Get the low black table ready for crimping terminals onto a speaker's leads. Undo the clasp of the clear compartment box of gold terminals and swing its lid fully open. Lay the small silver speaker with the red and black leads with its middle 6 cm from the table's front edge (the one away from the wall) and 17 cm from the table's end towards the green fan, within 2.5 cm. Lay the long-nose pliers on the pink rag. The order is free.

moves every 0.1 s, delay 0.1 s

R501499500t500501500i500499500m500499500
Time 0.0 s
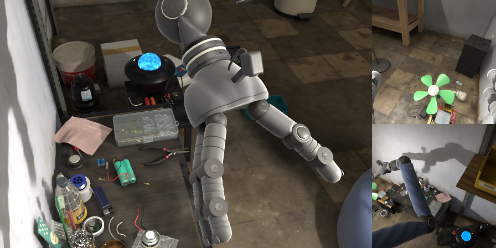C543 R529585319544548424415495448152t500408677i515590678m485590678e536581476

R500501505502499504500t500509500i500491500m500491500e497489507
R499505513505497511500t500512500i500488500m500488500e492471516
R498508518507496516500t500511499i500489499m500489499e490463518
R498509520508496517500t500508499i500490499m500490499e491463517
R498509520509497517500t500506500i500489500m500489500e492461517
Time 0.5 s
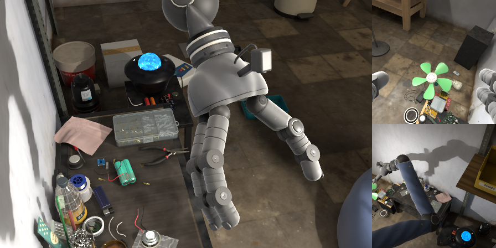C543 R528588325538560429419485444133t500421677i515577678m485577678e533571481

R498509520509497517500t500506500i500488500m500488500e494464515
R499509519508496516500t500506500i500488500m500488500e495467512
R499510519508496516500t500507500i500488500m500488500e496465514
R499509520509496517500t500508500i500488500m500488500e496467511
R499509520509496517500t500509500i500488500m500488500e497470509
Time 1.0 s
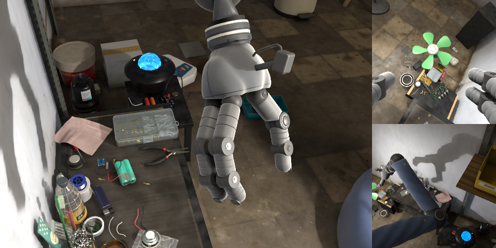C543 R526595336520578441429470436105t500431677i515559678m485559678e530552489

R499510519509496516500t500509500i500488500m500488500e497469507
R499510520508496516500t500509500i500488500m500488500e499472508
R499510521508496517500t500509500i500488500m500488500e500481505
R499511521509496517500t500510500i500488500m500488500e500483506
R499512521509495516500t500510500i500488500m500488500e499475503
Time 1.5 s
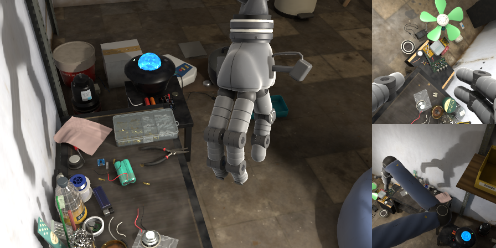C543 R524601348498588453446460426073t500445677i515541678m485541678e529538494

R499512522509495516500t500512500i500488500m500488500e500478506
R499513523509494516500t500512500i500495500m500495500e500478506
R498514525509494515500t500512500i500495500m500495500e501477506
R497515527509493515500t500512500e501485507
R497516528510493515500t500501500i500498500m500498500e502495506
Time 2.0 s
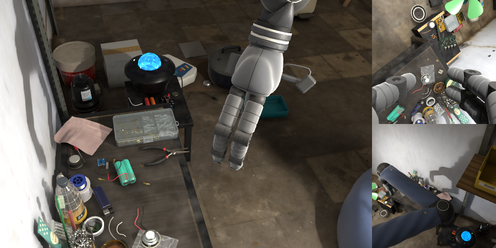C543 R522609361476591466466459415043t500463677i515528678m485528678e529526496

R498520529510492514500t500507498i500493498m500493498e503496508
R497518530510491513500t500505500i500499500m500499500e504488510
R497522534511490511500t500509498i500495499m500495499e507496514
R496524536511489510500t500516495i500489497m500489497e510506520
R495525538512488508500t500502500i500499500m500499500
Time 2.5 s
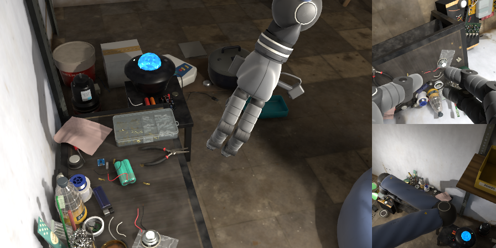C543 R519620378460588476491470405027t500473675i515523677m485523677e531522501

R494527539512487506500t500496502i500506501m500506501
R494526540512487504500i500509502m500509502
R494528541512487502500
R494527540512487501500e519508528
R494527539512487500500e519511527
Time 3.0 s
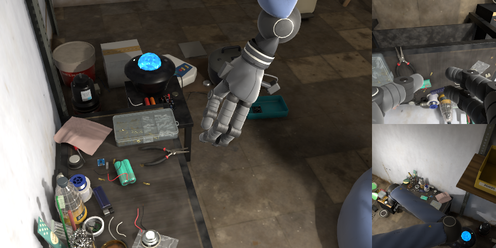C543 R515635400457589484517491402031t500473676i515526678m485526678e540529516

R493526539512486500500e521515526
R494529541512486500500
R495521532510490500500
R499509515505495500500
hold
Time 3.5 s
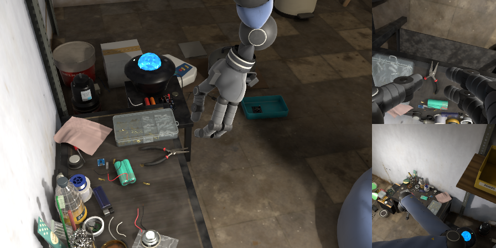C543 R512649419460591493538510408031t500472676i515526678m485526678e549534528

R501498499
hold
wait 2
R501497498
hold
hold
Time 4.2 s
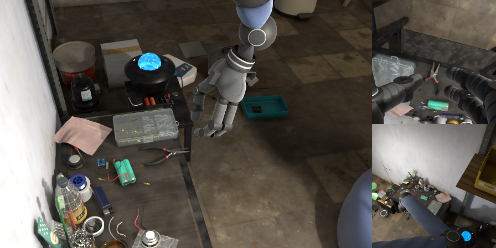C543 R512649419460591493538510408031t500472676i515526678m485526678e549534528

hold
R490503497501500494500t500502500i500499500m500499500
R479508494502500488500t500509498i500494499m500494499
R474510492502500486500t500503500i500498500m500498500
R475510492502500486500t500509497i500492498m500492498
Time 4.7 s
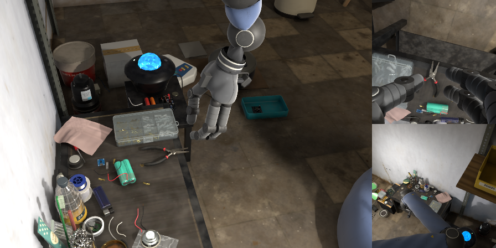C543 R508651418468595495539508408027t500475676i515525678m485525678e546534524

R475509493503500485500t500496501i500501501m500501501e480499471
R477508494503500486500i500502501m500502501e481500471
R486504495501500492500e489501482
R496501498
R500498500500500500500
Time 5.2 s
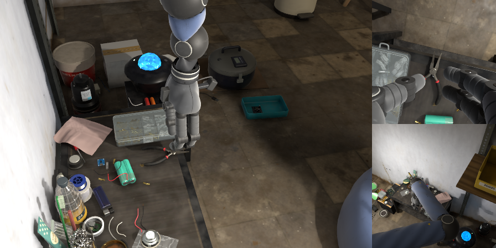C543 R497656414491600498540502409026t500475676i515524678m485524678e538534511

hold
hold
hold
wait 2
R501499502
hold
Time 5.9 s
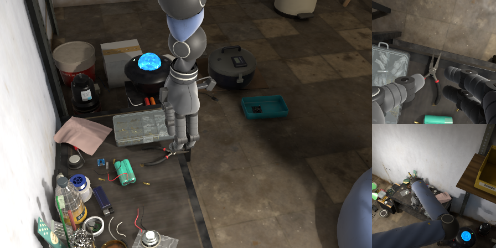C543 R496656414491600498540502409027t500474676i515524678m485524678e537534511

hold
hold
R498508499501500496500
R496518498502500492500
R496521498501500493500
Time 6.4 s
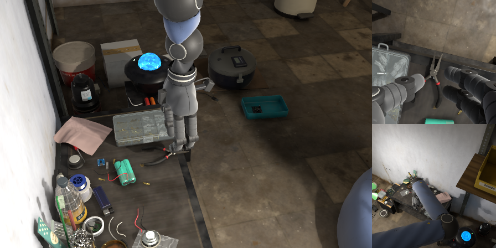C543 R496659415495600499540501409027t500474676i515524678m485524678e537534510

R498518499
R500514500
R501509499
R501504499
hold
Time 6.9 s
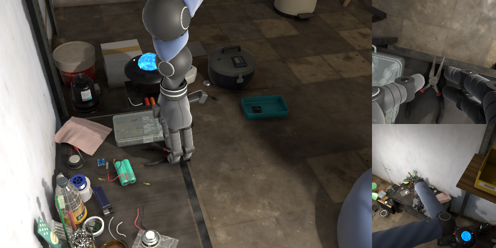C543 R495667414500600500540500409027t500474676i515524678m485524678e535540506

hold
R501499500t500504500i500495500m500495500
R500498501
Rt500504500m500495500
R501498500t500504500i500495500m500495500
Rt500504500i500495500m500495500
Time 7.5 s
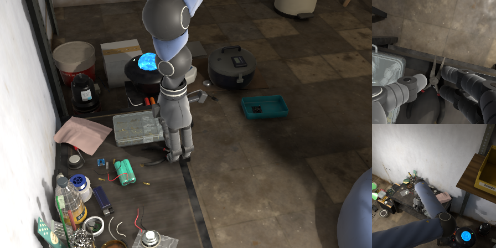C543 R495667415500600500540500409019t500478676i515519678m485519678e535540506

Rt500504500i500495500m500495500
Rt500504500i500495500m500495500
Rt500499500i500499500m500499500
Rt500504498i500497498m500496498
hold
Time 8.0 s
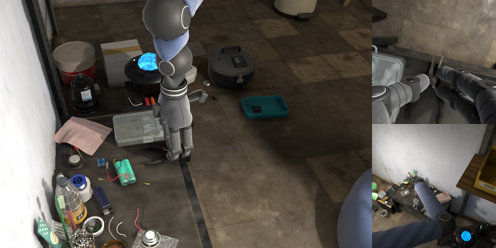C543 R495667415500600499540500409009t500482676i515513677m485514678e535539506

Rt500505499i500497499m500496499
hold
R500499499
Ri500498500m500497499
Rt500503499
hold
Ri500498499
hold
R501499496
R502499491
R502500486
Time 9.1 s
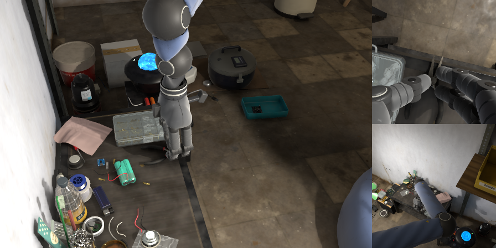C543 R495667414500600499540500409005t500484676i515512677m485512677e535539506

R502500485e493499487
R502499486e493501486
R502499485e494503487
R502500488
R501499494500500500500m500499500
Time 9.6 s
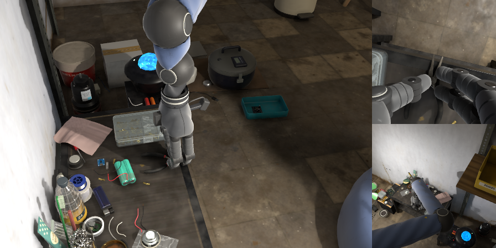C543 R496667407500600500540500409005t500484676i515512677m485511677e532540500

hold
hold
R500498500
R500495500500501500500t500501500i500499500m500499500
R501487500500504501500t500499500i500501500m500501500
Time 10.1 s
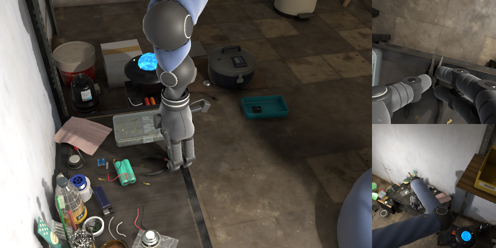C543 R496667406500600500540500409004t500485676i515512677m485511677e532540499

R501479500499507503500t500497500i500503500m500502500
R501475501499509504500t500490500i500510500m500511500
R502476502499509503500t500492501i500510501
R502485501t500494501i500508501m500509501
R501494500500502501500
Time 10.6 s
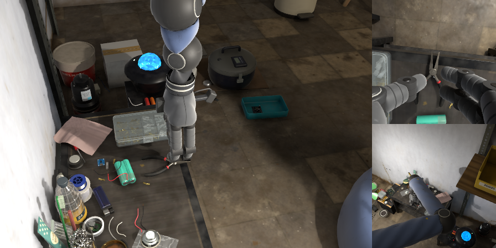C543 R497656406495600498528500404021t500477676i515521677m485520677e533536503

hold
Ri500501500m500501500
Rt500499500i500501500m500501500
Rt500490504i500510504m500510503
Rt500473507i500528506m500531506
Rt500446503i500550503m500547503
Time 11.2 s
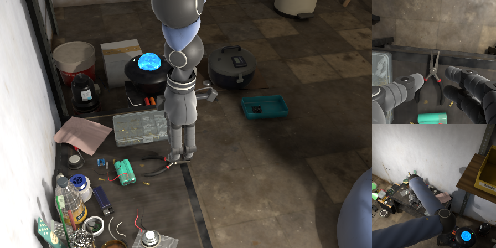C543 R497656406494600499527500404037t500470679i515529680m485529680e534536504

Rt500445496i500551497m500555496
Rt500464494i500535495
Rt500482495i500522495m500521495
Rt500492497
hold
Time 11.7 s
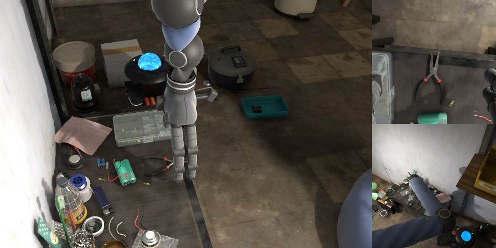C543 R497656406494600499527500404152t500409678i515588679m485589679e534536504

Rt500504500i500497500m500496500
Rt500512500i500488500m500488500
Rt500512500
Rt500510499i500490499m500490499
Rt500508499i500490499m500490499
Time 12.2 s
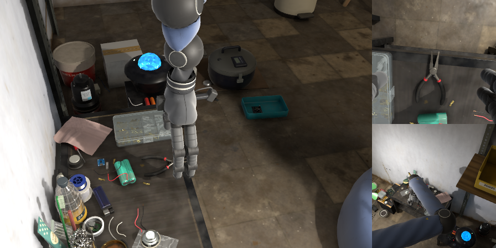C543 R497656406494600499527500404136t500420677i515579679m485578679e534536504

Rt500506500i500489500m500489500
Rt500506500i500489500m500488500
Rt500507500i500488500m500488500
Rt500507500i500488500m500488500
Rt500508500i500488500m500488500
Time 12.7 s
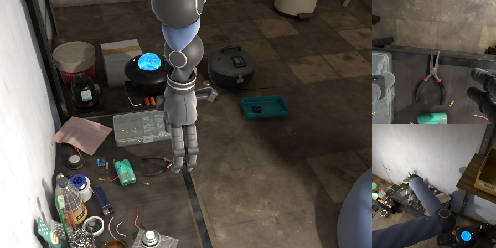C543 R497656406494600499527500404108t500431677i515562678m485561678e534536504

Rt500508500i500488500m500488500
Rt500509500i500488496m500488495
Rt500509500i500488491m500488490
Rt500510500i500487484m500487483
Rt500509500i500488486m500489487
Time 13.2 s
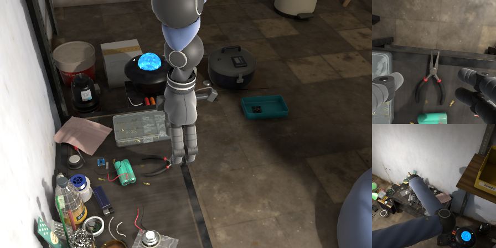C543 R497656406494600499527500404075t500444677i515541672m485540671e534536504

Rt500511493i500489491m500490492
Rt500512488i500491497m500491498
Rt500512484i500495499m500494499
Rt500512488i500496500
Rt500509493i500498500m500499500
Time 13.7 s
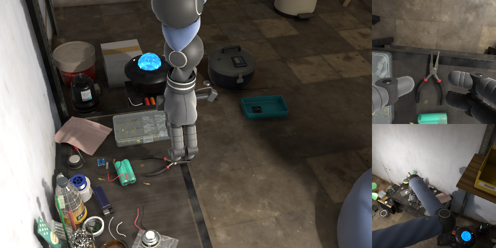C543 R497656406494600499527500404041t500463663i515527660m485526660e534536504

Rt500507498
Rt500503501
Rt500497503i500496499m500496499
Rt500502500i500500501m500499500
Rt500503499i500501500
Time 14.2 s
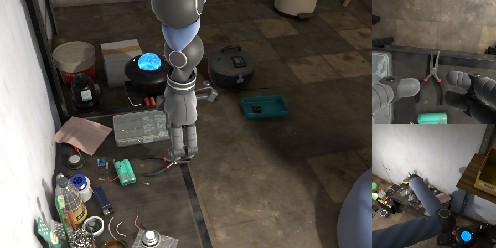C543 R497656406494600499527500404033t500469660i515524660m485524660e534536504

hold
hold
R498508500501501498500m500501500
R496518500501502496500
R496523499501503496500
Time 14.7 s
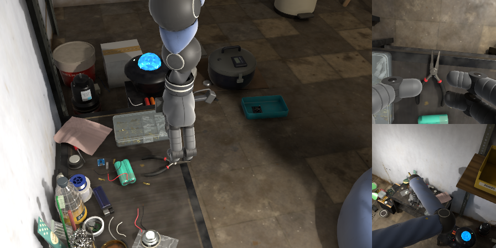C543 R496659406496600499526500404030t500473659i515526660m485525660e533536503

R496522499500503497500e496511489
R497519499500502498500e497509491
R499516500
R501512500
R501509500
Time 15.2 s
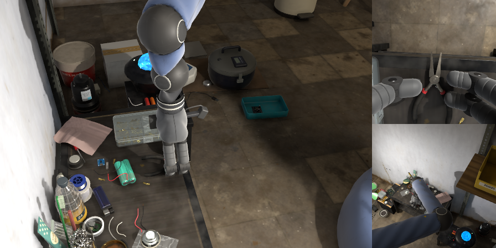C543 R494670406501600500523500403030t500473659i515526660m485525659e532542498

Rm500501502
R500504501m500502504
Rm500503505
hold
Rt500504500i500496500m500500505
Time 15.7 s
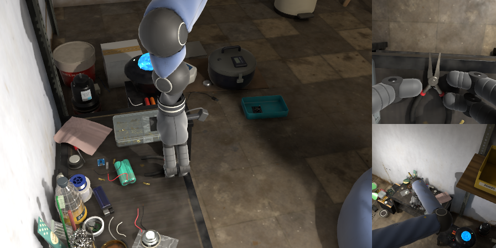C543 R494671406500600499523499403029t500473659i515526660m485523656e532543498

R501500501t500505500i500495500m500499504
R501498502t500505500i500495500m500499504
R501498502t500504500i500495500m500498503
Rt500503500i500495500m500497502
Rt500503500i500495500m500497501
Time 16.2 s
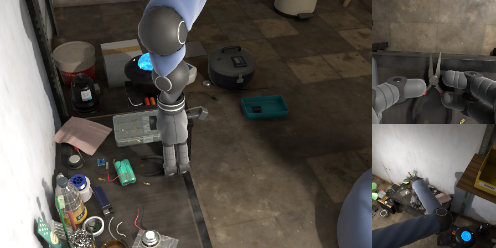C543 R494670406500600499523499403019t500479659i515519660m485521659e532543498

Rt500503500i500495500m500496501
Rt500504500i500495500
Rt500504500i500495500m500497502
R501500500t500504500i500495500m500497501
Rt500499500i500495500m500496501
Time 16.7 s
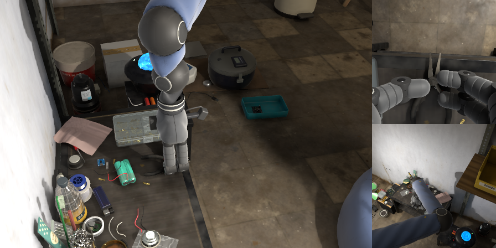C543 R494670406501600500523499403008t500483659i515512660m485516659e532543498

Ri500495500m500496501
Rm500496501
Rm500497501
Rm500497501
Rm500497501
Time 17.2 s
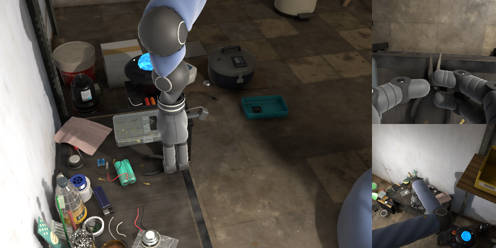C543 R494670406501600500523499403003t500483659i515507660m485510659e532543498

R500497500t500503499i500498499m500500501
R501493500t500508497i500495498m500498499
R501490500t500512494i500492495m500494496
R500488500t500511494i500492495m500492495
R500486499t500508496m500493497
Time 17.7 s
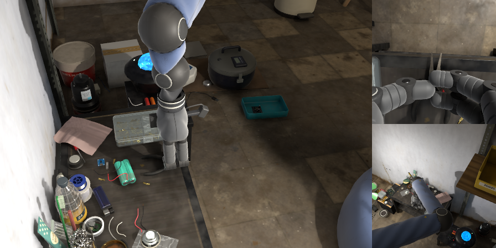C543 R494668406501600500523500403000t500491655i515502658m485505657e532542498

R501485499i500495497
R501489500
Rt500507497
hold
Rm500495498
Rt500506497i500495497
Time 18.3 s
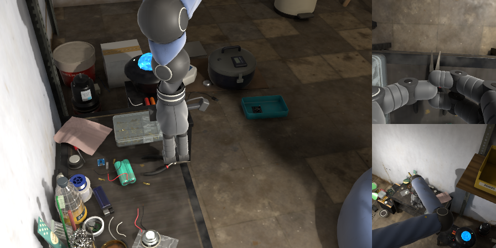C543 R494663406501600500523500403000t500493655i515502658m485503657e532539499

R501499500500498500500t500499499i500502499m500502500
R501500500500495501500t500487503i500516502m500513502
R502501500500494501500t500480503i500523502m500519502
R502501500500494500500t500480504i500522502m500520502
R502501500500494500500m500515501
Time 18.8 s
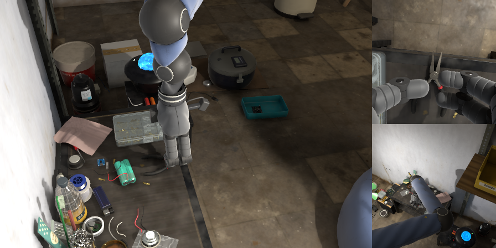C543 R495664406500600500530500404018t500478658i515519659m485517659e532539499

R502500500500495501500
R502499500500497501500
R501499500t500500499
hold
hold
R500504500
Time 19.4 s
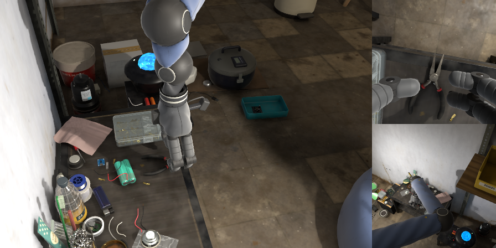C543 R495665406500600500535500406036t500470659i515528660m485528660e532540500

R501510500
R501512500e499506496
R500511500
R500508500
R501507500
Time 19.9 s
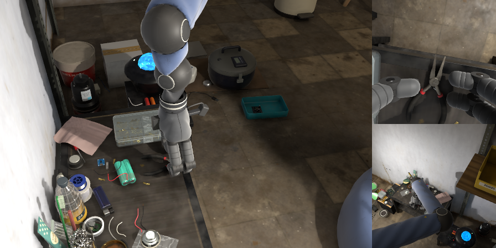C543 R495670406500600500535500406036t500470659i515528660m485528660e532541499

hold
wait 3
R501500500
R501501499
hold
hold
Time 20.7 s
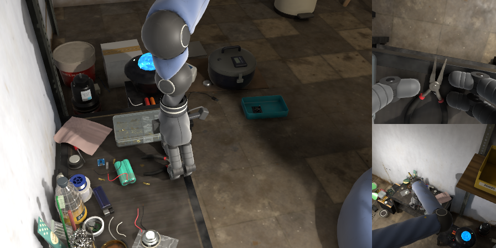C543 R495672406500600500535500406036t500470658i515528659m485528660e532543498

hold
R500500500t500505501i500496501m500496501
R500499500t500505500
Ri500496500m500495500
Rt500503500i500495500m500495500
R501499500i500495500m500495500
Rt500502500i500495500m500495500
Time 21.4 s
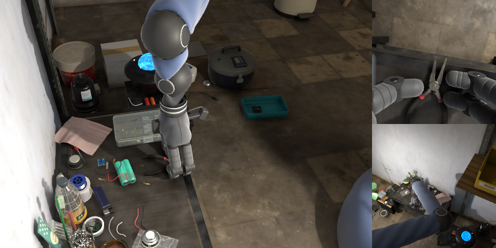C543 R495672406500600500535500406026t500475658i515524660m485523660e532543498

Rt500503500i500495500m500495500
Rt500503500i500495500m500495500
Rt500504500i500495500m500495500
Rt500504500i500495500m500495500
Rt500499500i500495500m500501500
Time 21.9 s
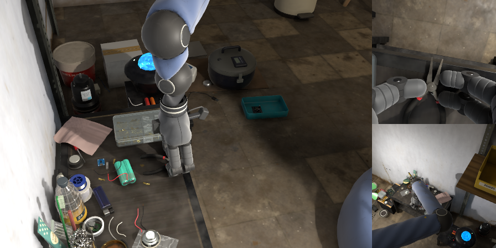C543 R495672406500600500535500406015t500479659i515516660m485517660e532543498

Rt500502498i500498498m500498498
R500499500i500499498
R500493500t500505499i500499499m500496499
R500485500500499501500t500504499
R500474499500495505500i500498500
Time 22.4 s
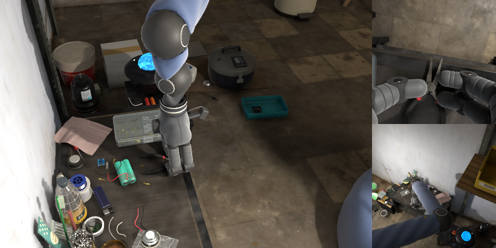C543 R495671407500600500535500406013t500480658i515514659m485516660e532543499

R500466500500490509500i500497499
R496466503500487510500e505480514
R490472505501485509500
R486480508503484507500
R483485510504483506500
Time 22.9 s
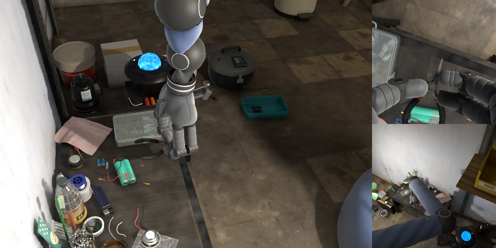C543 R493657407486599498552506415012t500480659i515514660m485515660e534533505

R482488510504483506500
R481490511504483506500
R481492512504483506500
R480492512504483506500
R479491511505483506500e503492507
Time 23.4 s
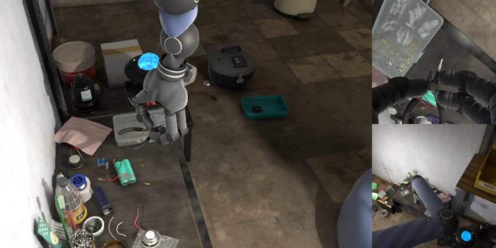C543 R482651413476597499575518436012t500480659i515514660m485515660e536529509

R480492511505483505500e503492507
R480494511505483504500e503495506
R480494512504482504500
R480496511504482503500
R480497512505483502500
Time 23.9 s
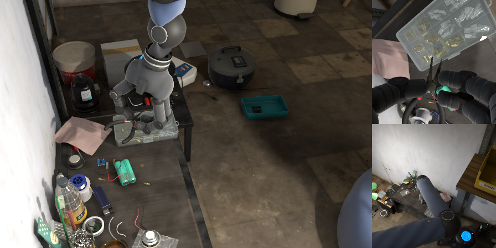C543 R471649419469595498589528465012t500480659i515514660m485515661e538525512

R480498510505483502500
R479499511505482501500
R479500511505482500500e498496499
R480501510505482500500e497495496
R480501509505483500500
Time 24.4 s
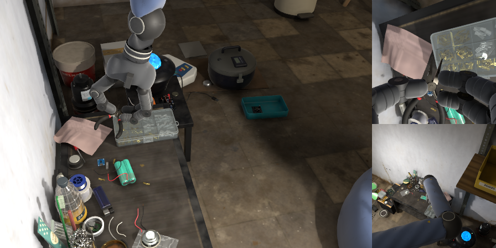C543 R459649425469595496595531499012t500480659i515514660m485515661e538523513

R480503510505483499500
R480504510505483498500
R480504510505483498500
R480504509506483498500
R480504510506483498500
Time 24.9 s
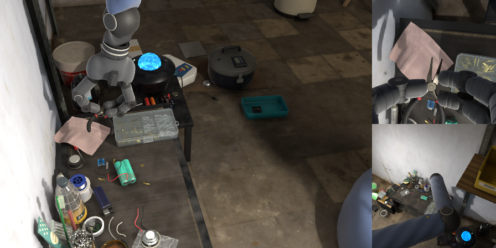C543 R448652430473596496591527532012t500480659i515514660m485515661e535521508

R479504509506483498500m500496498
R480504510506483498500
R480504509506482498500
R481503509506484498500
R488501505504490499500
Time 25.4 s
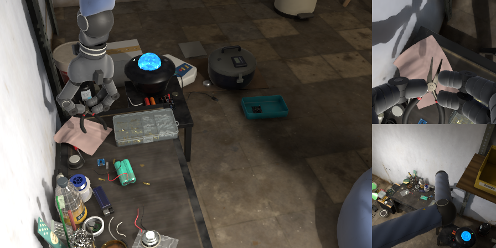C543 R437655436479598498576518562012t500480659i515514660m485515660e530520498

Re497499493
R501498500500500501500
hold
R500500499500500500500
R497510499500500496500
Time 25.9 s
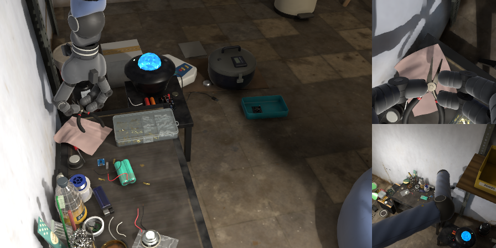C543 R434656437479598500571515569012t500480659i515514660m485515660e529520495

R495520499500500492500
R494525498500500491500
R495523498500500492500
R497518499500500495500
R500512500
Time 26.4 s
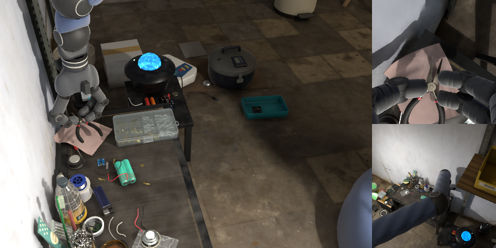C543 R431666436492600499572506569012t500480659i515514660m485515660e524528482

R502506501
R501501500
hold
hold
hold
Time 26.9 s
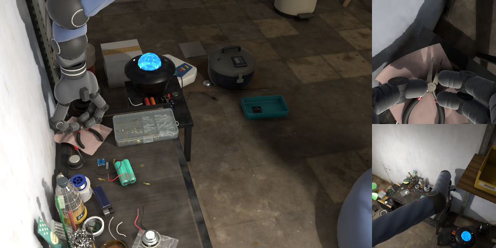C543 R431670436493600499572505569012t500480659i515514660m485515660e524531479

hold
R501497501
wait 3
Rt500502499i500499500m500498499
Rt500499500i500499500m500499500
Rt500498500i500502500m500502500
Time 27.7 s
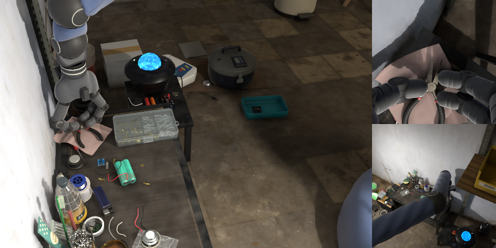C543 R431670437493600499572505569012t500480659i515514660m485515660e524531480

Rt500497500i500503500m500503500
Rt500496500i500505500m500505500
Ri500507500m500507500
Rt500499500m500505500
hold
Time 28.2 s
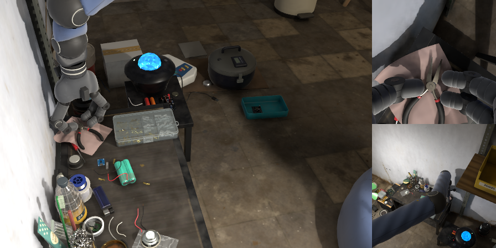C543 R431670437493600499572505569023t500475659i515520660m485521661e524531480

hold
hold
hold
hold
hold
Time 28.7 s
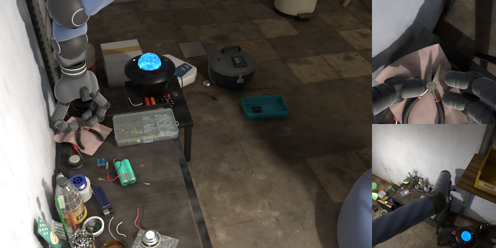C543 R431670437493600499572505569024t500476659i515523660m485522661e524531480

hold
R500498499
hold
R501498499
hold
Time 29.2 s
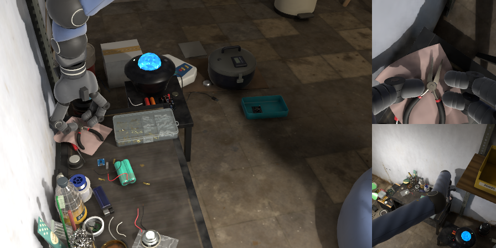C543 R431670436493600499572505569024t500476659i515523660m485522661e524531479

hold
hold
R502484500500501501500
R504469499500501502500t500491500i500509500m500509500
R509457497500502505500t500488501i500512500m500512499e506474524
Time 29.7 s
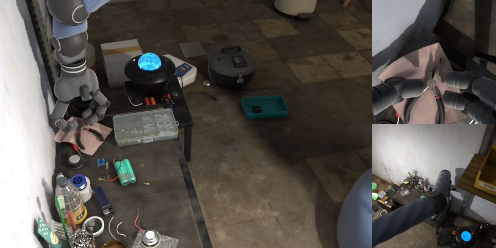C543 R432666436492600499572506569025t500475659i515523660m485523661e524530481

R514456492499504507500t500490501i500510500
R522463481496507508500
R529474469493508507500t500499499
R533483461491509506500
R533487457490510506500e510502520
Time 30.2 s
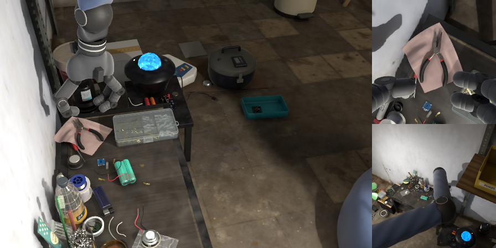C543 R442649427479598494578520560047t500464659i515534660m485534660e530518498

R534490456490510506500
R534490456490510506500
R533492457491510505500
R532494456492510503500
R531497454493510501500e493509488
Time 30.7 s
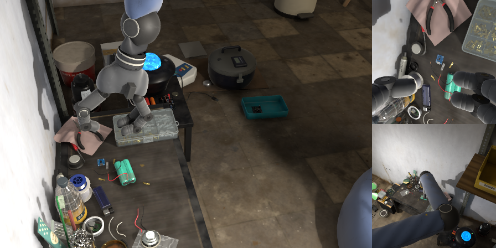C543 R459644403467593484584537539047t500464659i515534660m485534660e534520506

R529498454494510500500e490508481
R527501454496511499500e486508471
R527504454497511497500e483508466
R524505454497511495500
R523507454498510494500
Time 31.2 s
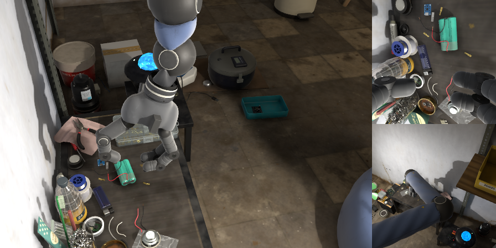C543 R474645379465592483591538518047t500464659i515534660m485534660e528523494

R523507454499510493500
R523508454499511493500e486511452
R522507454499511493500e488511451
R522507457499510493500e491512455
R514504473499506496500e495507472
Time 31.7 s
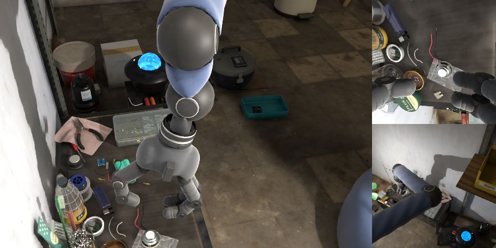C543 R487650355474596486597526498047t500464659i515534660m485534660e521529470

R505500490500502499500e498503490
hold
R499497500
hold
hold
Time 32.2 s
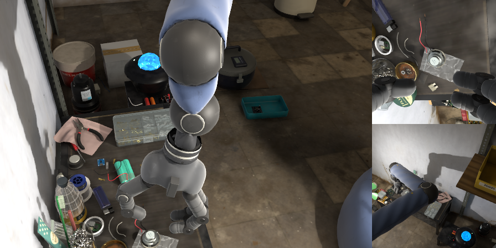C543 R489651351476596487597524495047t500464659i515534660m485534660e520530462

hold
R500499501
hold
hold
hold
R496510501504500494500
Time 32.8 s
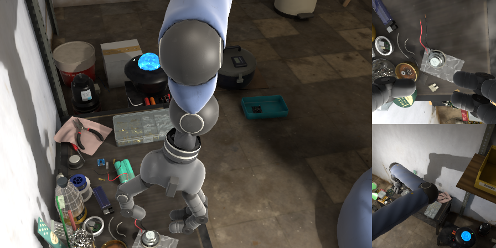C543 R489651351476596487597524495047t500464659i515534660m485534660e520530463

R491521502507500488500
R489526503509500485500
R490524503508500486500
R494522501506500490500
R497520501504500495500
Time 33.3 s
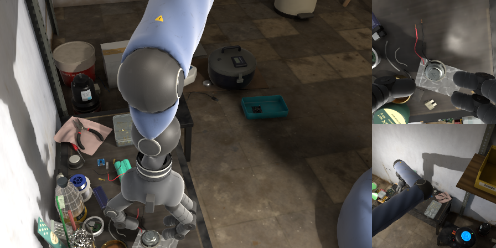C543 R485661352495600498600505496047t500464659i515534660m485534660e519535450

R499518501502500498500
R500516500
R500513500
R500509500
R501504500
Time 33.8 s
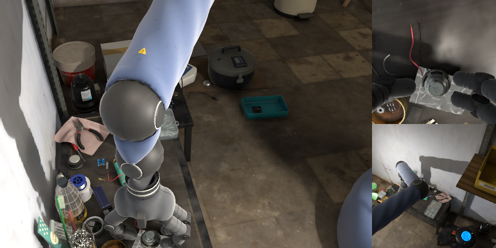C543 R484671353501600501600499496047t500464659i515534660m485534660e519541444

Rm500500501
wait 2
R501499500t500504501i500496501m500495501
R501498500
Rt500503500i500495500
Rt500505500i500495500m500495500
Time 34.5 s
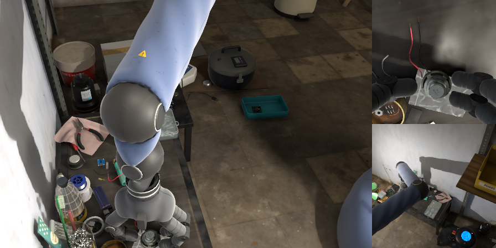C543 R484672353500600501600500496041t500467659i515531660m485531660e519541444

Rt500505500i500495500m500495500
Ri500495500m500495500
Rt500503500i500495500m500495500
Rt500500499i500499499m500499499
Rt500503497i500497498m500497498
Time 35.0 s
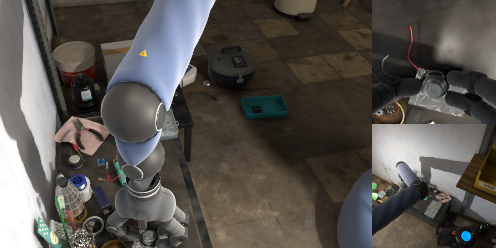C543 R484671353500600501600500496032t500471660i515526661m485526661e519541444

Rt500506496i500495497m500495497
hold
Rt500508497i500493498m500493498
hold
hold
R501498499
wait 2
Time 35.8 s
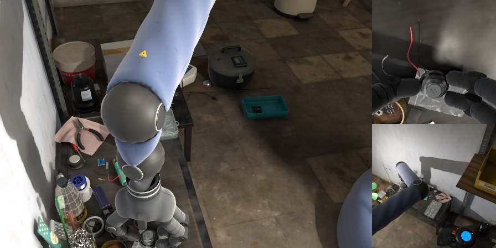C543 R484671353500600501600500496032t500471659i515526661m485525660e519541444

hold
R501487499504500500500e498489485
R502476500508500500500e496473472
R506472505509500500500e496462473
R511479515508500499500e498463484
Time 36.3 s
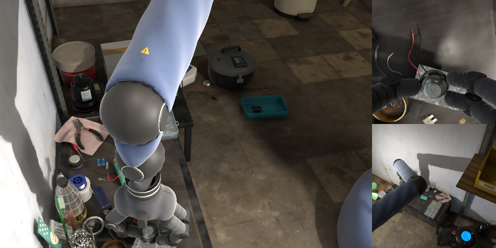C543 R485666353500600508600500496032t500471659i515526661m485525660e518535439

R516489524505500499500e498477502
R520497529503500500500e499491518
R522503531502500500500e501500527
R521502528e500501524
R513500517
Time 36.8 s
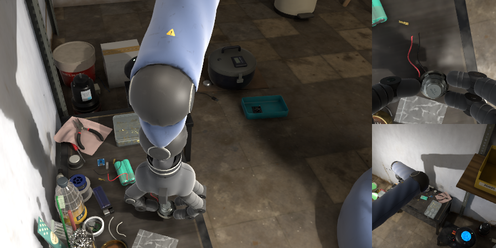C543 R494663367500599515600501496032t500471659i515526661m485525660e518524444

R505499506
hold
hold
hold
hold
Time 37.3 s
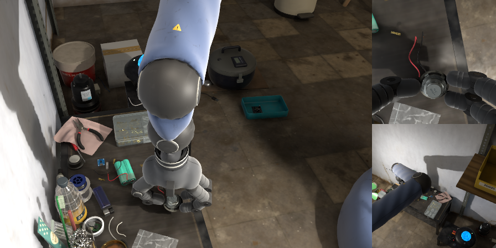C543 R496663370500599515600500496032t500471659i515526661m485525660e518524448

hold
hold
hold
R501499500
hold
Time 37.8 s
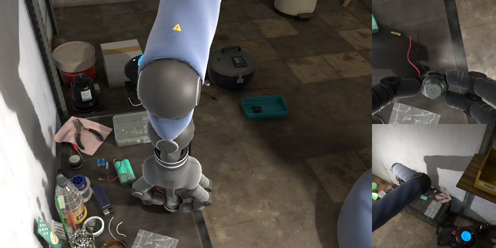C543 R496663370500599515600500496032t500471659i515526661m485525660e518524448

hold
hold
hold
R500505500497500500500
R500512501494500500500
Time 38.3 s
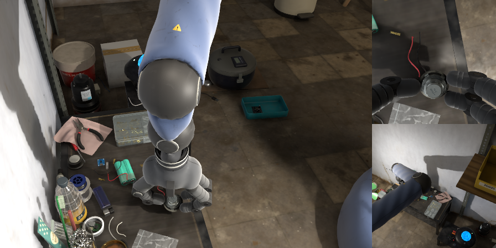C543 R496663370500599515600500496032t500471659i515526661m485525660e518524448

R500515502493500500500
R500514501493500501500
R501510500495500501500
R501508500497500500500
R501504499498500500500
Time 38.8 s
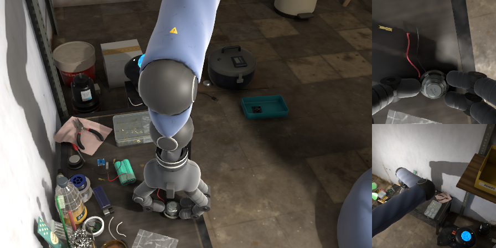C543 R496671370500600504600500496032t500471659i515526661m485525660e519529456

hold
hold
Rt500505498i500496498m500496498
Rt500501500i500499500m500499500
R500498500t500499500i500501500m500501500
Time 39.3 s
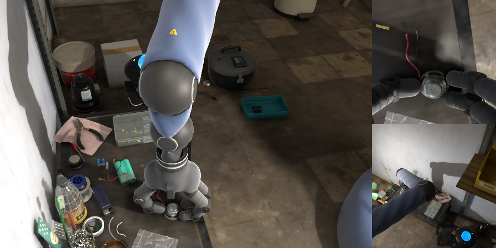C543 R496672370500600503600500496032t500471659i515525661m485525660e519531458

Rt500497500i500503500m500503500
Rt500496500i500505500m500505500
Rt500494500i500508500m500508500
hold
Rt500498500
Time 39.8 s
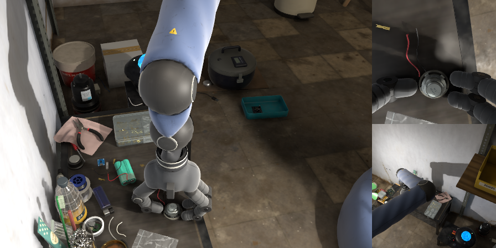C543 R496672370500600503600500496044t500465659i515532661m485532660e519531458

hold
hold
R501482500t500497505i500507510m500507510
R501467501t500490514i500515517m500515517
R500462503502495502500t500477516i500516513m500516513
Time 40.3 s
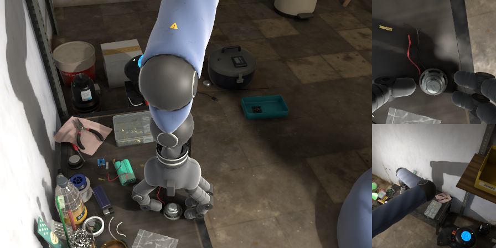C543 R496667370500600503600500496054t500462662i515539667m485539667e519529458

R500468504504490503500t500472511i500519506m500519506
R499477506505486504500t500471505i500527503m500527503e499477494
R499486507505484505500t500473500i500526502m500526502e499480491
R500493509506483505500t500476499i500525501m500525501e500487492
R500495509506483505500e499490493
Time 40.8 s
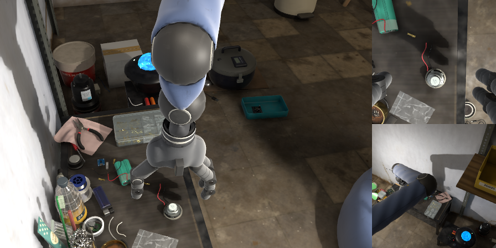C543 R495655374492599509598507519133t500420677i515575679m485575679e519516459

R500498509506483505500i500511499m500510500
R498495508505483506500t500497500m500506500
R501501509505483505500
R500499509505483506500i500501500
R500499509506483506500
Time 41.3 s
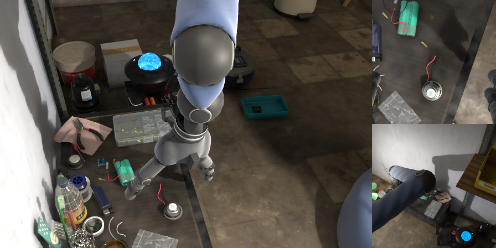C543 R494654379479597513586512549152t500408677i515590678m485591678e519511457

R499499508506484506500
R500500509506484505500
R500500509505483505500e501504507
R500500509505483506500e502511516
R500499509505483506500e502510516
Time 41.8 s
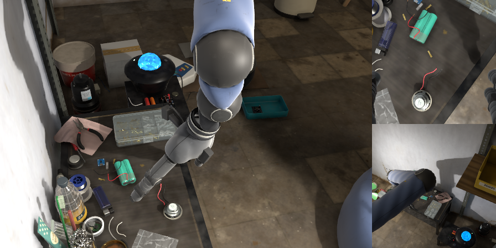C543 R493655384465593514565514575152t500407677i515591678m485591678e519509457

R500499510505483506500e502510517
R499500510506483506500e502516519
R500500509506484506500e504515520
R499500509505484506500e504514524
R500500510505483505500e505516529
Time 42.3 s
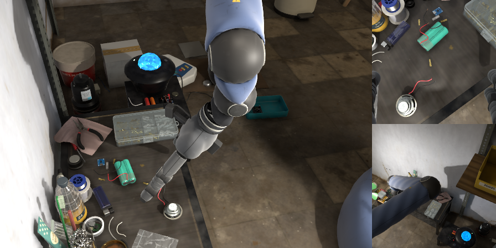C543 R493655389451587509537511592152t500407677i515591678m485591678e520515466

R499498510505483506500e506512529
R500501510505483506500e507509527
R499499509505483506500e508511532
R500499510505483505500e513516540
R500500510504484505500
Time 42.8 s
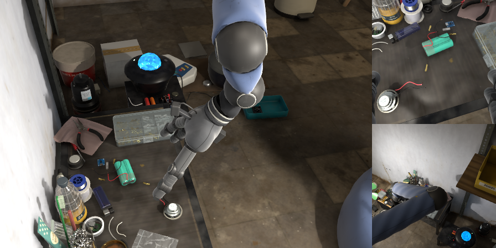C543 R492655394442581501505503600152t500407677i515591678m485591678e524520480

R499499506502490504500
hold
hold
R501499499
hold
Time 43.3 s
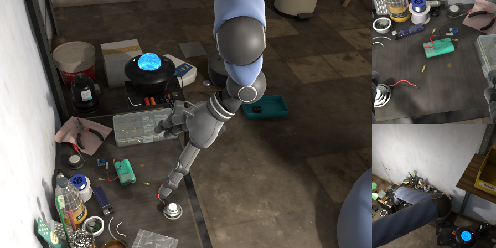C543 R491656396439579496493500600152t500407677i515591678m485591678e527522490

Rt500496497i500511495
R501498500t500499499i500513494
Rt500524508
hold
R500499499t500528508
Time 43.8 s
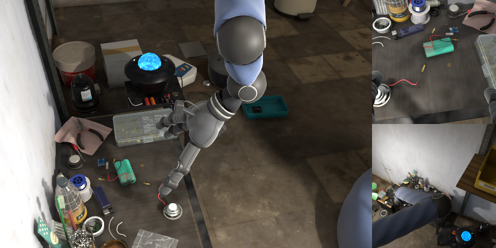C543 R491656396439579496493500600152t500418680i515603673m485591678e527522490

Rt500528505
Rt500528504
Rt500528502
Rt500528499
Rt500528497
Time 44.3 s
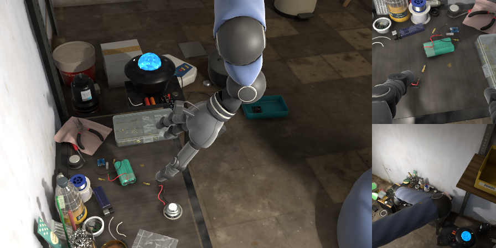C543 R491656396439579496493500600113t500461688i515603672m485591678e527523490

Rt500523496
Rt500517495
Rt500512495
Rt500510494
Rt500510493
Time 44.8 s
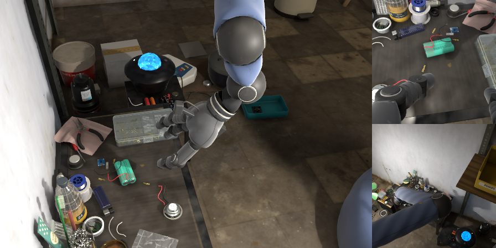C543 R491656396439579496493500600082t500492681i515603672m485591678e527523490

Rt500510492
Rt500510491
Rt500509490
Rt500509490
Rt500508489
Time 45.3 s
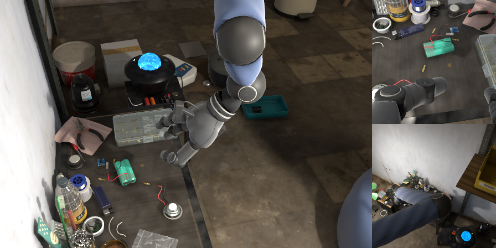C543 R491656396439579496493500600066t500509667i515603672m485591678e527523490

Rt500506491
Rt500504494
hold
hold
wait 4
R495509502500499500500e506521517
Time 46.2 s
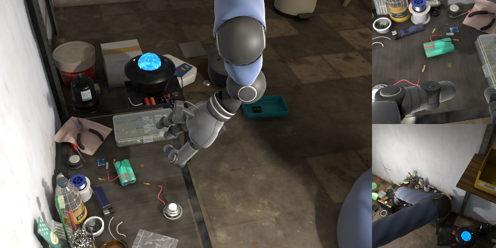C543 R491656396439579496493500600058t500516657i515603672m485591678e527523490

R490519505500497500500e511529524
R489520509e509521521
R490512508500498501500
R493506506
R493501504
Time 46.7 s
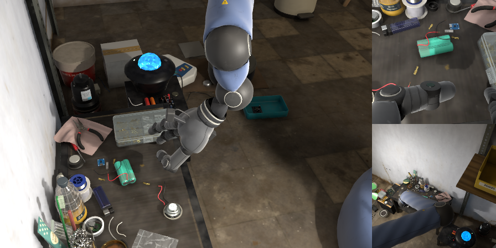C543 R486664399439579494490499599058t500516657i515603672m485591678e530531497

R492499502
R492499499m500500499
R495500498
R497502499
hold
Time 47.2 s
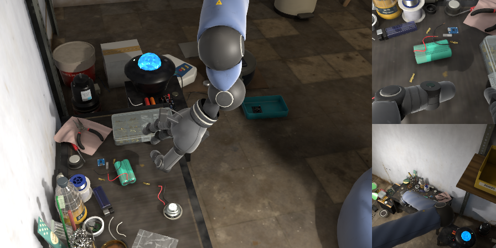C543 R483665399439579494490500599058t500516657i515603672m485591678e530531497

hold
Ri500499501m500500501
Rm500499501
Ri500498501
R500496500496500499500i500497501m500499501
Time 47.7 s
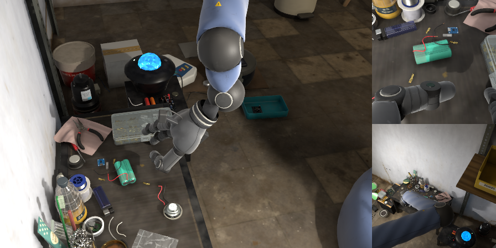C543 R482665399439579494490499599058t500516657i515604672m485591678e530531497

R500493500492500498500
R499491501490500498500
R499490501489499498500
R499490501488499498500i500500501m500500499
R499490502488499497500m500502498
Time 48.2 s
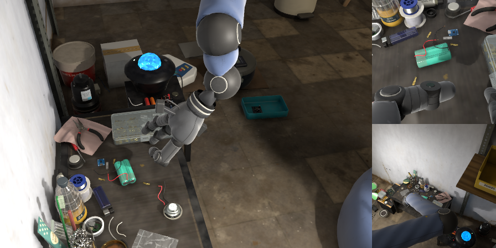C543 R482661400441579485490512599058t500516657i515603672m485591679e534530506

R499491503488499497500m500503497
R499491503488499498500m500500498
R499491503488499498500i500498500m500497500
R498491504488499497500i500502498m500494503
R498491504487499497500e519501525
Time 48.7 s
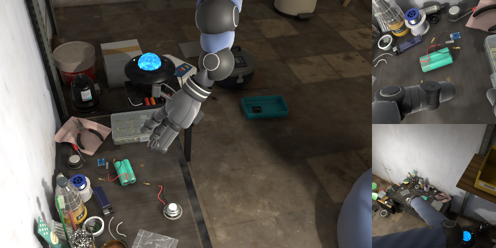C543 R481656401445578470491530595060t500516657i515604672m485593675e543530520

R498491504487499498500e519501525
R498491504487499498500e520505524
R499491505488499497500i500498501m500496503
R499491505488499498500i500497502m500495503
R498491505487499498500i500496503m500494503
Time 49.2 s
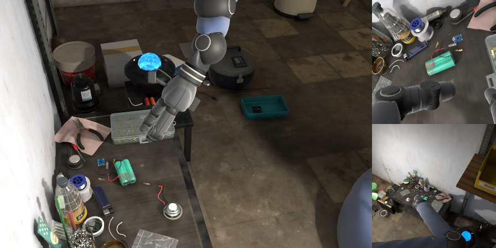C543 R480651403449574457493547588059t500516657i515604671m485591678e551529531

R498491506487499498500i500496503
R498491506488500498500i500497502m500494502
R499493504491500498500i500501500m500496501
Ri500504497m500502498
Ri500508494m500504497
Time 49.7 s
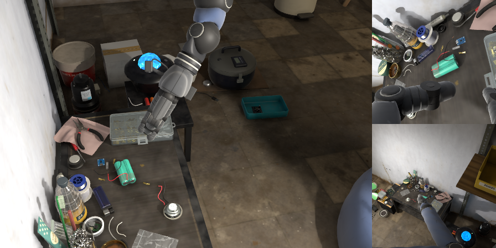C543 R479647406451568445496561579056t500516657i515600675m485589679e559531539

Rm500504497
Ri500508494
Rm500499501
Ri500504498m500495503
hold
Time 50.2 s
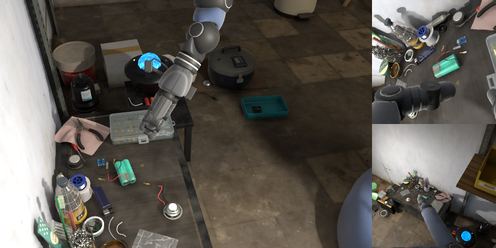C543 R479647406451567445495561579061t500516657i515606669m485594676e559531539

R501496499i500495504
R502492499i500493505m500493503
R504487498i500493505m500491504
R507483498i500498502m500497501
R507476496i500502499m500502499
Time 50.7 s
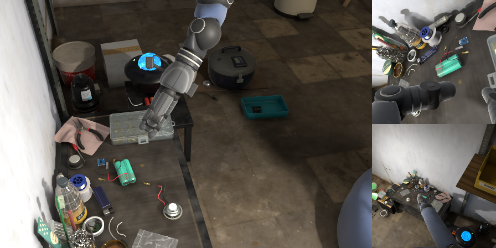C543 R480644406451567444495562578054t500516657i515600674m485586680e560530540

R506471494i500503498m500504498
R503478495e501490502
Rm500502499
R500498499
hold
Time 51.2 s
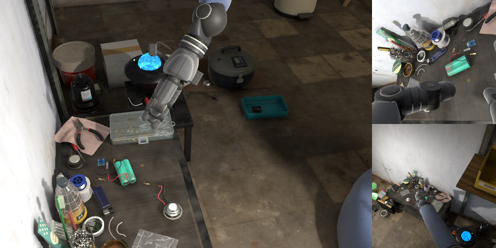C543 R482635404451567444495562578058t500516657i515603672m485590678e561526542

Rt500499501
R501498500t500486510i500502498m500504498
Rt500447525i500507495m500513493
Rt500399516i500512491m500522487
Rt500389493i500513490m500523485
Rt500420478i500509492m500517488
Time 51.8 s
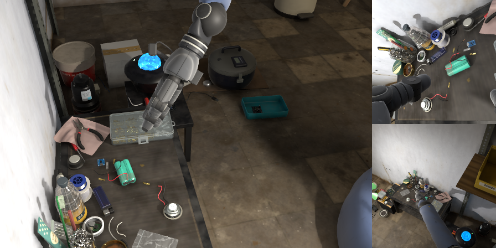C543 R482635404451567444495562578118t500465681i515609668m485602672e561526542

Rt500459478i500505495
Rt500484488
Rm500501499
hold
R500500501501503499500t500511510i500491506m500491506
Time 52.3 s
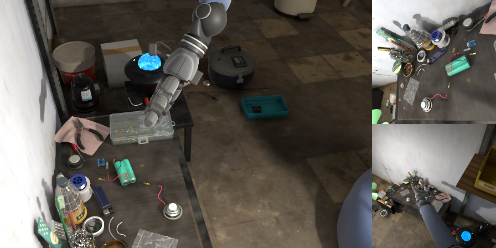C543 R482635404451567444495562578152t500382657i515617661m485619660e562526542

R499503503503510496500i500487509m500487509
R498505504505516494500t500511510m500488508
R498506505506518493500t500505504m500492505
R498506505506518492500t500506503i500494503m500492504
R498506504507517492500t500501500i500499500m500498501
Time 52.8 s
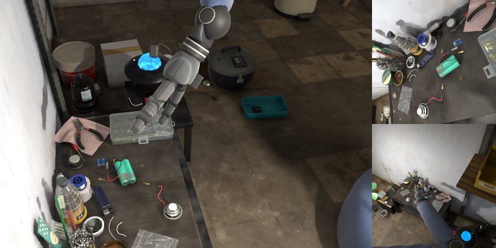C543 R481638406447574458515557580152t500394668i515605669m485606669e557525538

R498506505507517492500e472488469
R498506505507518492500m500502499
R497505505507518493500t500499500i500501500
R497506505507518493500
R497506505507518492500
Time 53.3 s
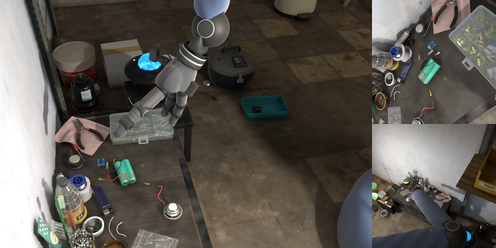C543 R480642410449584482547545576152t500395668i515604669m485604670e544520523

R497506505507518492500
R497506505507518492500
R497506505507518492500
R497506505508518492500
R497506505508518492500
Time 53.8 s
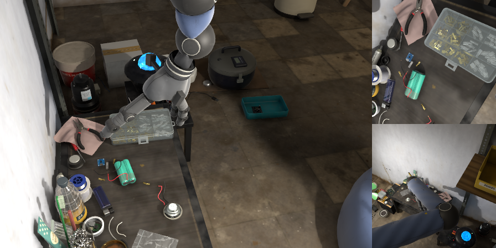C543 R478646414459591506575530560152t500394668i515604670m485604670e533519504

R497507505507518492500e482501459
R497507505507518492500
R496506505507517493500
R497507505506517493500
R497509505506516493500
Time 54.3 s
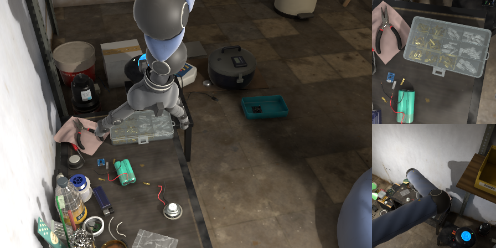C543 R476651417478594527593512535152t500394668i515604670m485604670e525520484

R497514504505512495500
R499513503503508497500
R500506501
hold
Re494470479
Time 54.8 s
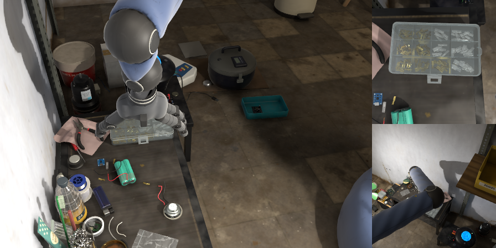C543 R475657420491593536599503516152t500394668i515604670m485604670e522525474

Re495470479
hold
hold
R498507507500502500500e499501497
R496515514500504500500e498498494
R497516511500503500500e498498493
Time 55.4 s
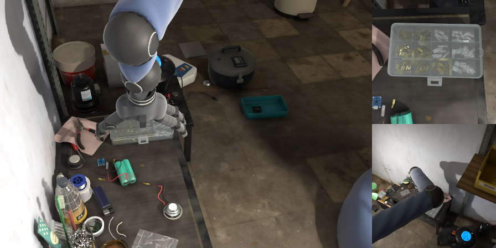C543 R475659422492593536599503515152t500394668i515604670m485604670e522525474

R500512504e498501493
R501511501e498501492
R500509500e498501492
R500505500e499501495
hold
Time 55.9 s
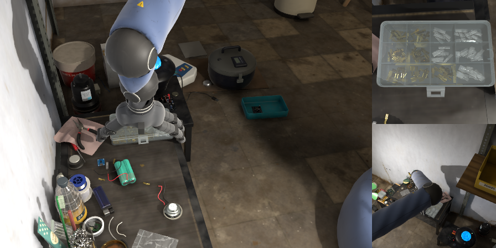C543 R474667424493593536599503513152t500394668i515604670m485604670e521524470

R501498499
hold
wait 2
Rt500510506i500491506m500492505
Rt500513508i500487508m500489507
Rt500512507i500487507m500489507
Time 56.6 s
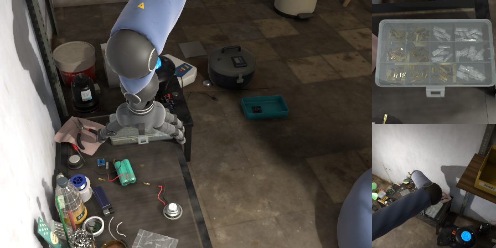C543 R474667424493593536599503513152t500396670i515603671m485603670e521523470

Rt500510504m500489505
Rt500498499i500499501m500499500
Rt500499499i500497501
Rm500502499
Rt500504502i500494503m500499501
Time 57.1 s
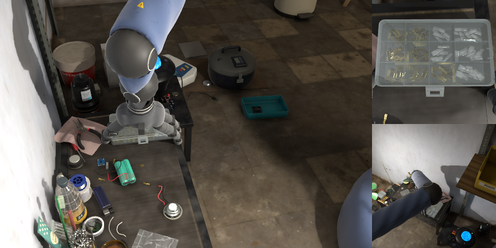C543 R474667423493593536599502513152t500404674i515595676m485595675e521523470

Ri500496502
Rm500498501
Rt500504502i500495502m500498501
hold
hold
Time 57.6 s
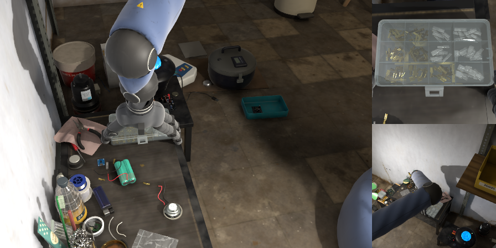C543 R474667423493593536599502513152t500405675i515594677m485595675e521523469

R500492501497501500500
R500483503494501500500
R499475507491500499500m500497501
R499471510489500498500
R497469516487500498500
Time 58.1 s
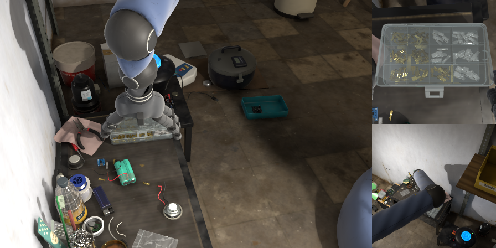C543 R474661425494595529599502512152t500405675i515594677m485593676e523520478

R496470521486500497500
R495473526485500497500
R495477530484500497500
R495483534484500497500e529499551
R494489536484500496500t500506503i500493503m500497502
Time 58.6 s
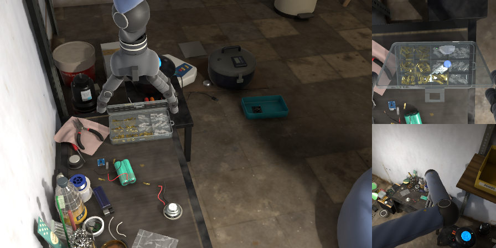C543 R472647435499600504599501512152t500406675i515594677m485592677e535514507

R493497536483500496500
R494505536483500497500
R494513534483500497500i500494502
R495519530483500497500
R495526525483501497500t500502501
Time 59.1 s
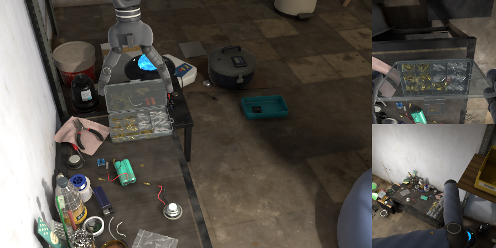C543 R468648453506597475599497513152t500411678i515588679m485589678e548519528

R497529519484501498500i500498500m500499500
R498525514489500499500
R499518510495500500500i500499500m500499501
R499514507
R500514506
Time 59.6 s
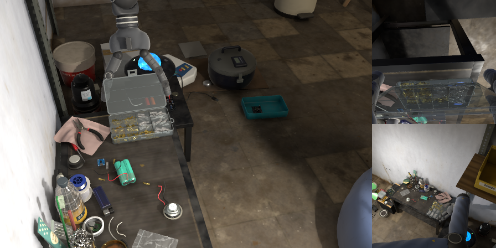C543 R466660462510588454599495513152t500412679i515585679m485592677e552530532

R501511503
R501506500
hold
R501502499501501503500
hold
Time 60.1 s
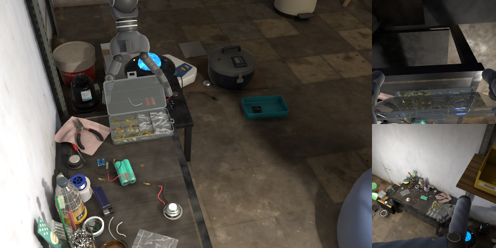C543 R466663464512588453599494514152t500412679i515582680m485596676e551532530

hold
hold
R501501498t500494497i500509496m500497501
Rt500483490i500520490m500507495
Rt500476485i500524487m500510491
Rt500481487i500524486m500511491
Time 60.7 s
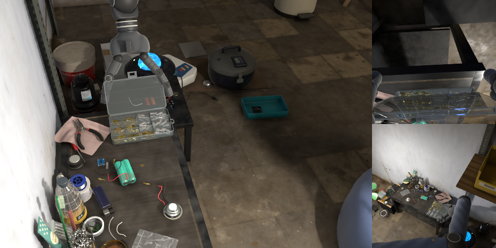C543 R466664464511588453599495514152t500406675i515588678m485600673e551532531

Rt500487490i500519488m500508493
Rt500496496i500514490m500505495
Rt500501500i500509493
Rm500501499
Rt500505503i500499500m500498501
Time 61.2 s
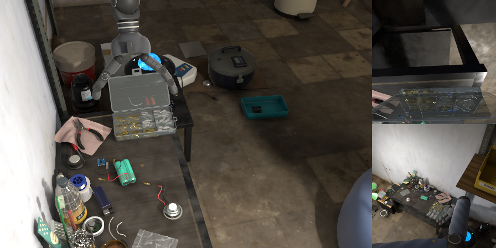C543 R466664464510588454599496513152t500387662i515613663m485610664e552532532

Rt500511507i500492505m500492505
Rt500517509i500487507m500486507
Ri500489506m500487507
Rm500490506
Rt500499500i500499500m500495503
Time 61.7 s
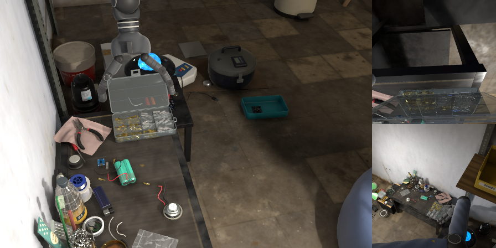C543 R466664464510588454599496513152t500404671i515600670m485603668e552532531

Rt500494498i500504498m500499502
R501496501t500491496i500507496m500501500
R502491504t500491496i500508496m500502500e501496503
R502488506t500493496i500508496m500501499e502494504
R502486507t500495497m500501500
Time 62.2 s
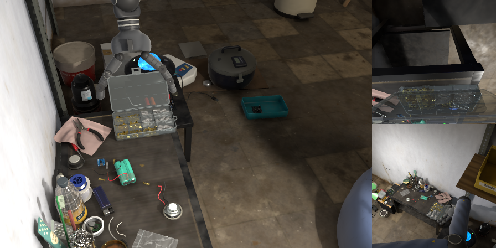C543 R466662465510588454599496513152t500395668i515604668m485607667e552531532

R502485508t500494496i500505497m500503498
R500483508i500504498m500504498
R500481507t500497498i500502499m500502498
R501479506m500501499
R502472503
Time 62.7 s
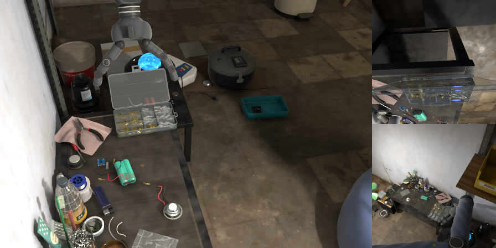C543 R467654469509588454599497513152t500389663i515611665m485610665e555527536

R505465499502500500500
R512462494507500501500
R520462489512500502500e506476505
R526464486516500502500
R527466485518499502500
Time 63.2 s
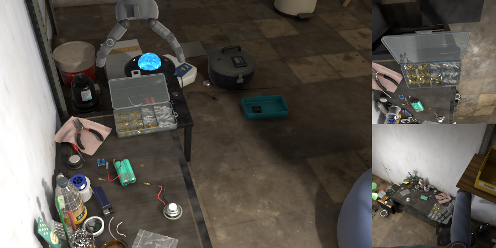C543 R473636467506593465599498512152t500388663i515611665m485610665e560517541

R521478490514499501500
R502499502500500500500
hold
hold
hold
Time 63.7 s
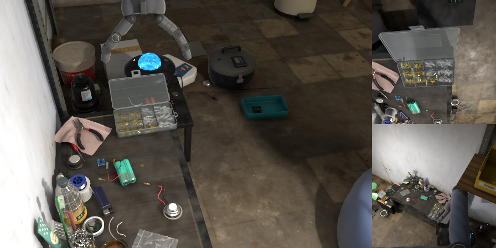C543 R475634467505595470599499512152t500388663i515611665m485610665e562514542

R501499499
hold
hold
hold
hold
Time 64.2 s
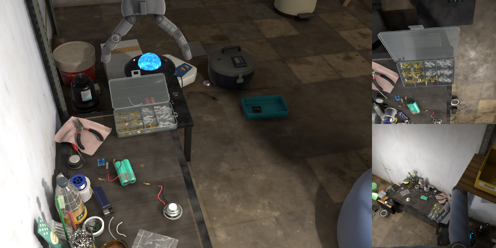C543 R476634466505595470599498512152t500388663i515611665m485610665e561514542

hold
hold
hold
hold
hold
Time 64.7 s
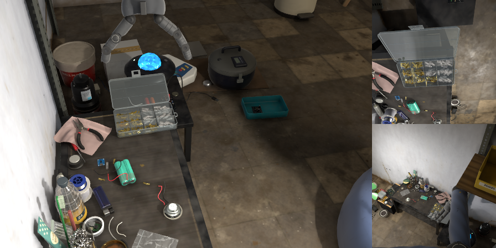C543 R476634466505595470599498512152t500388663i515611665m485610665e561514542

done
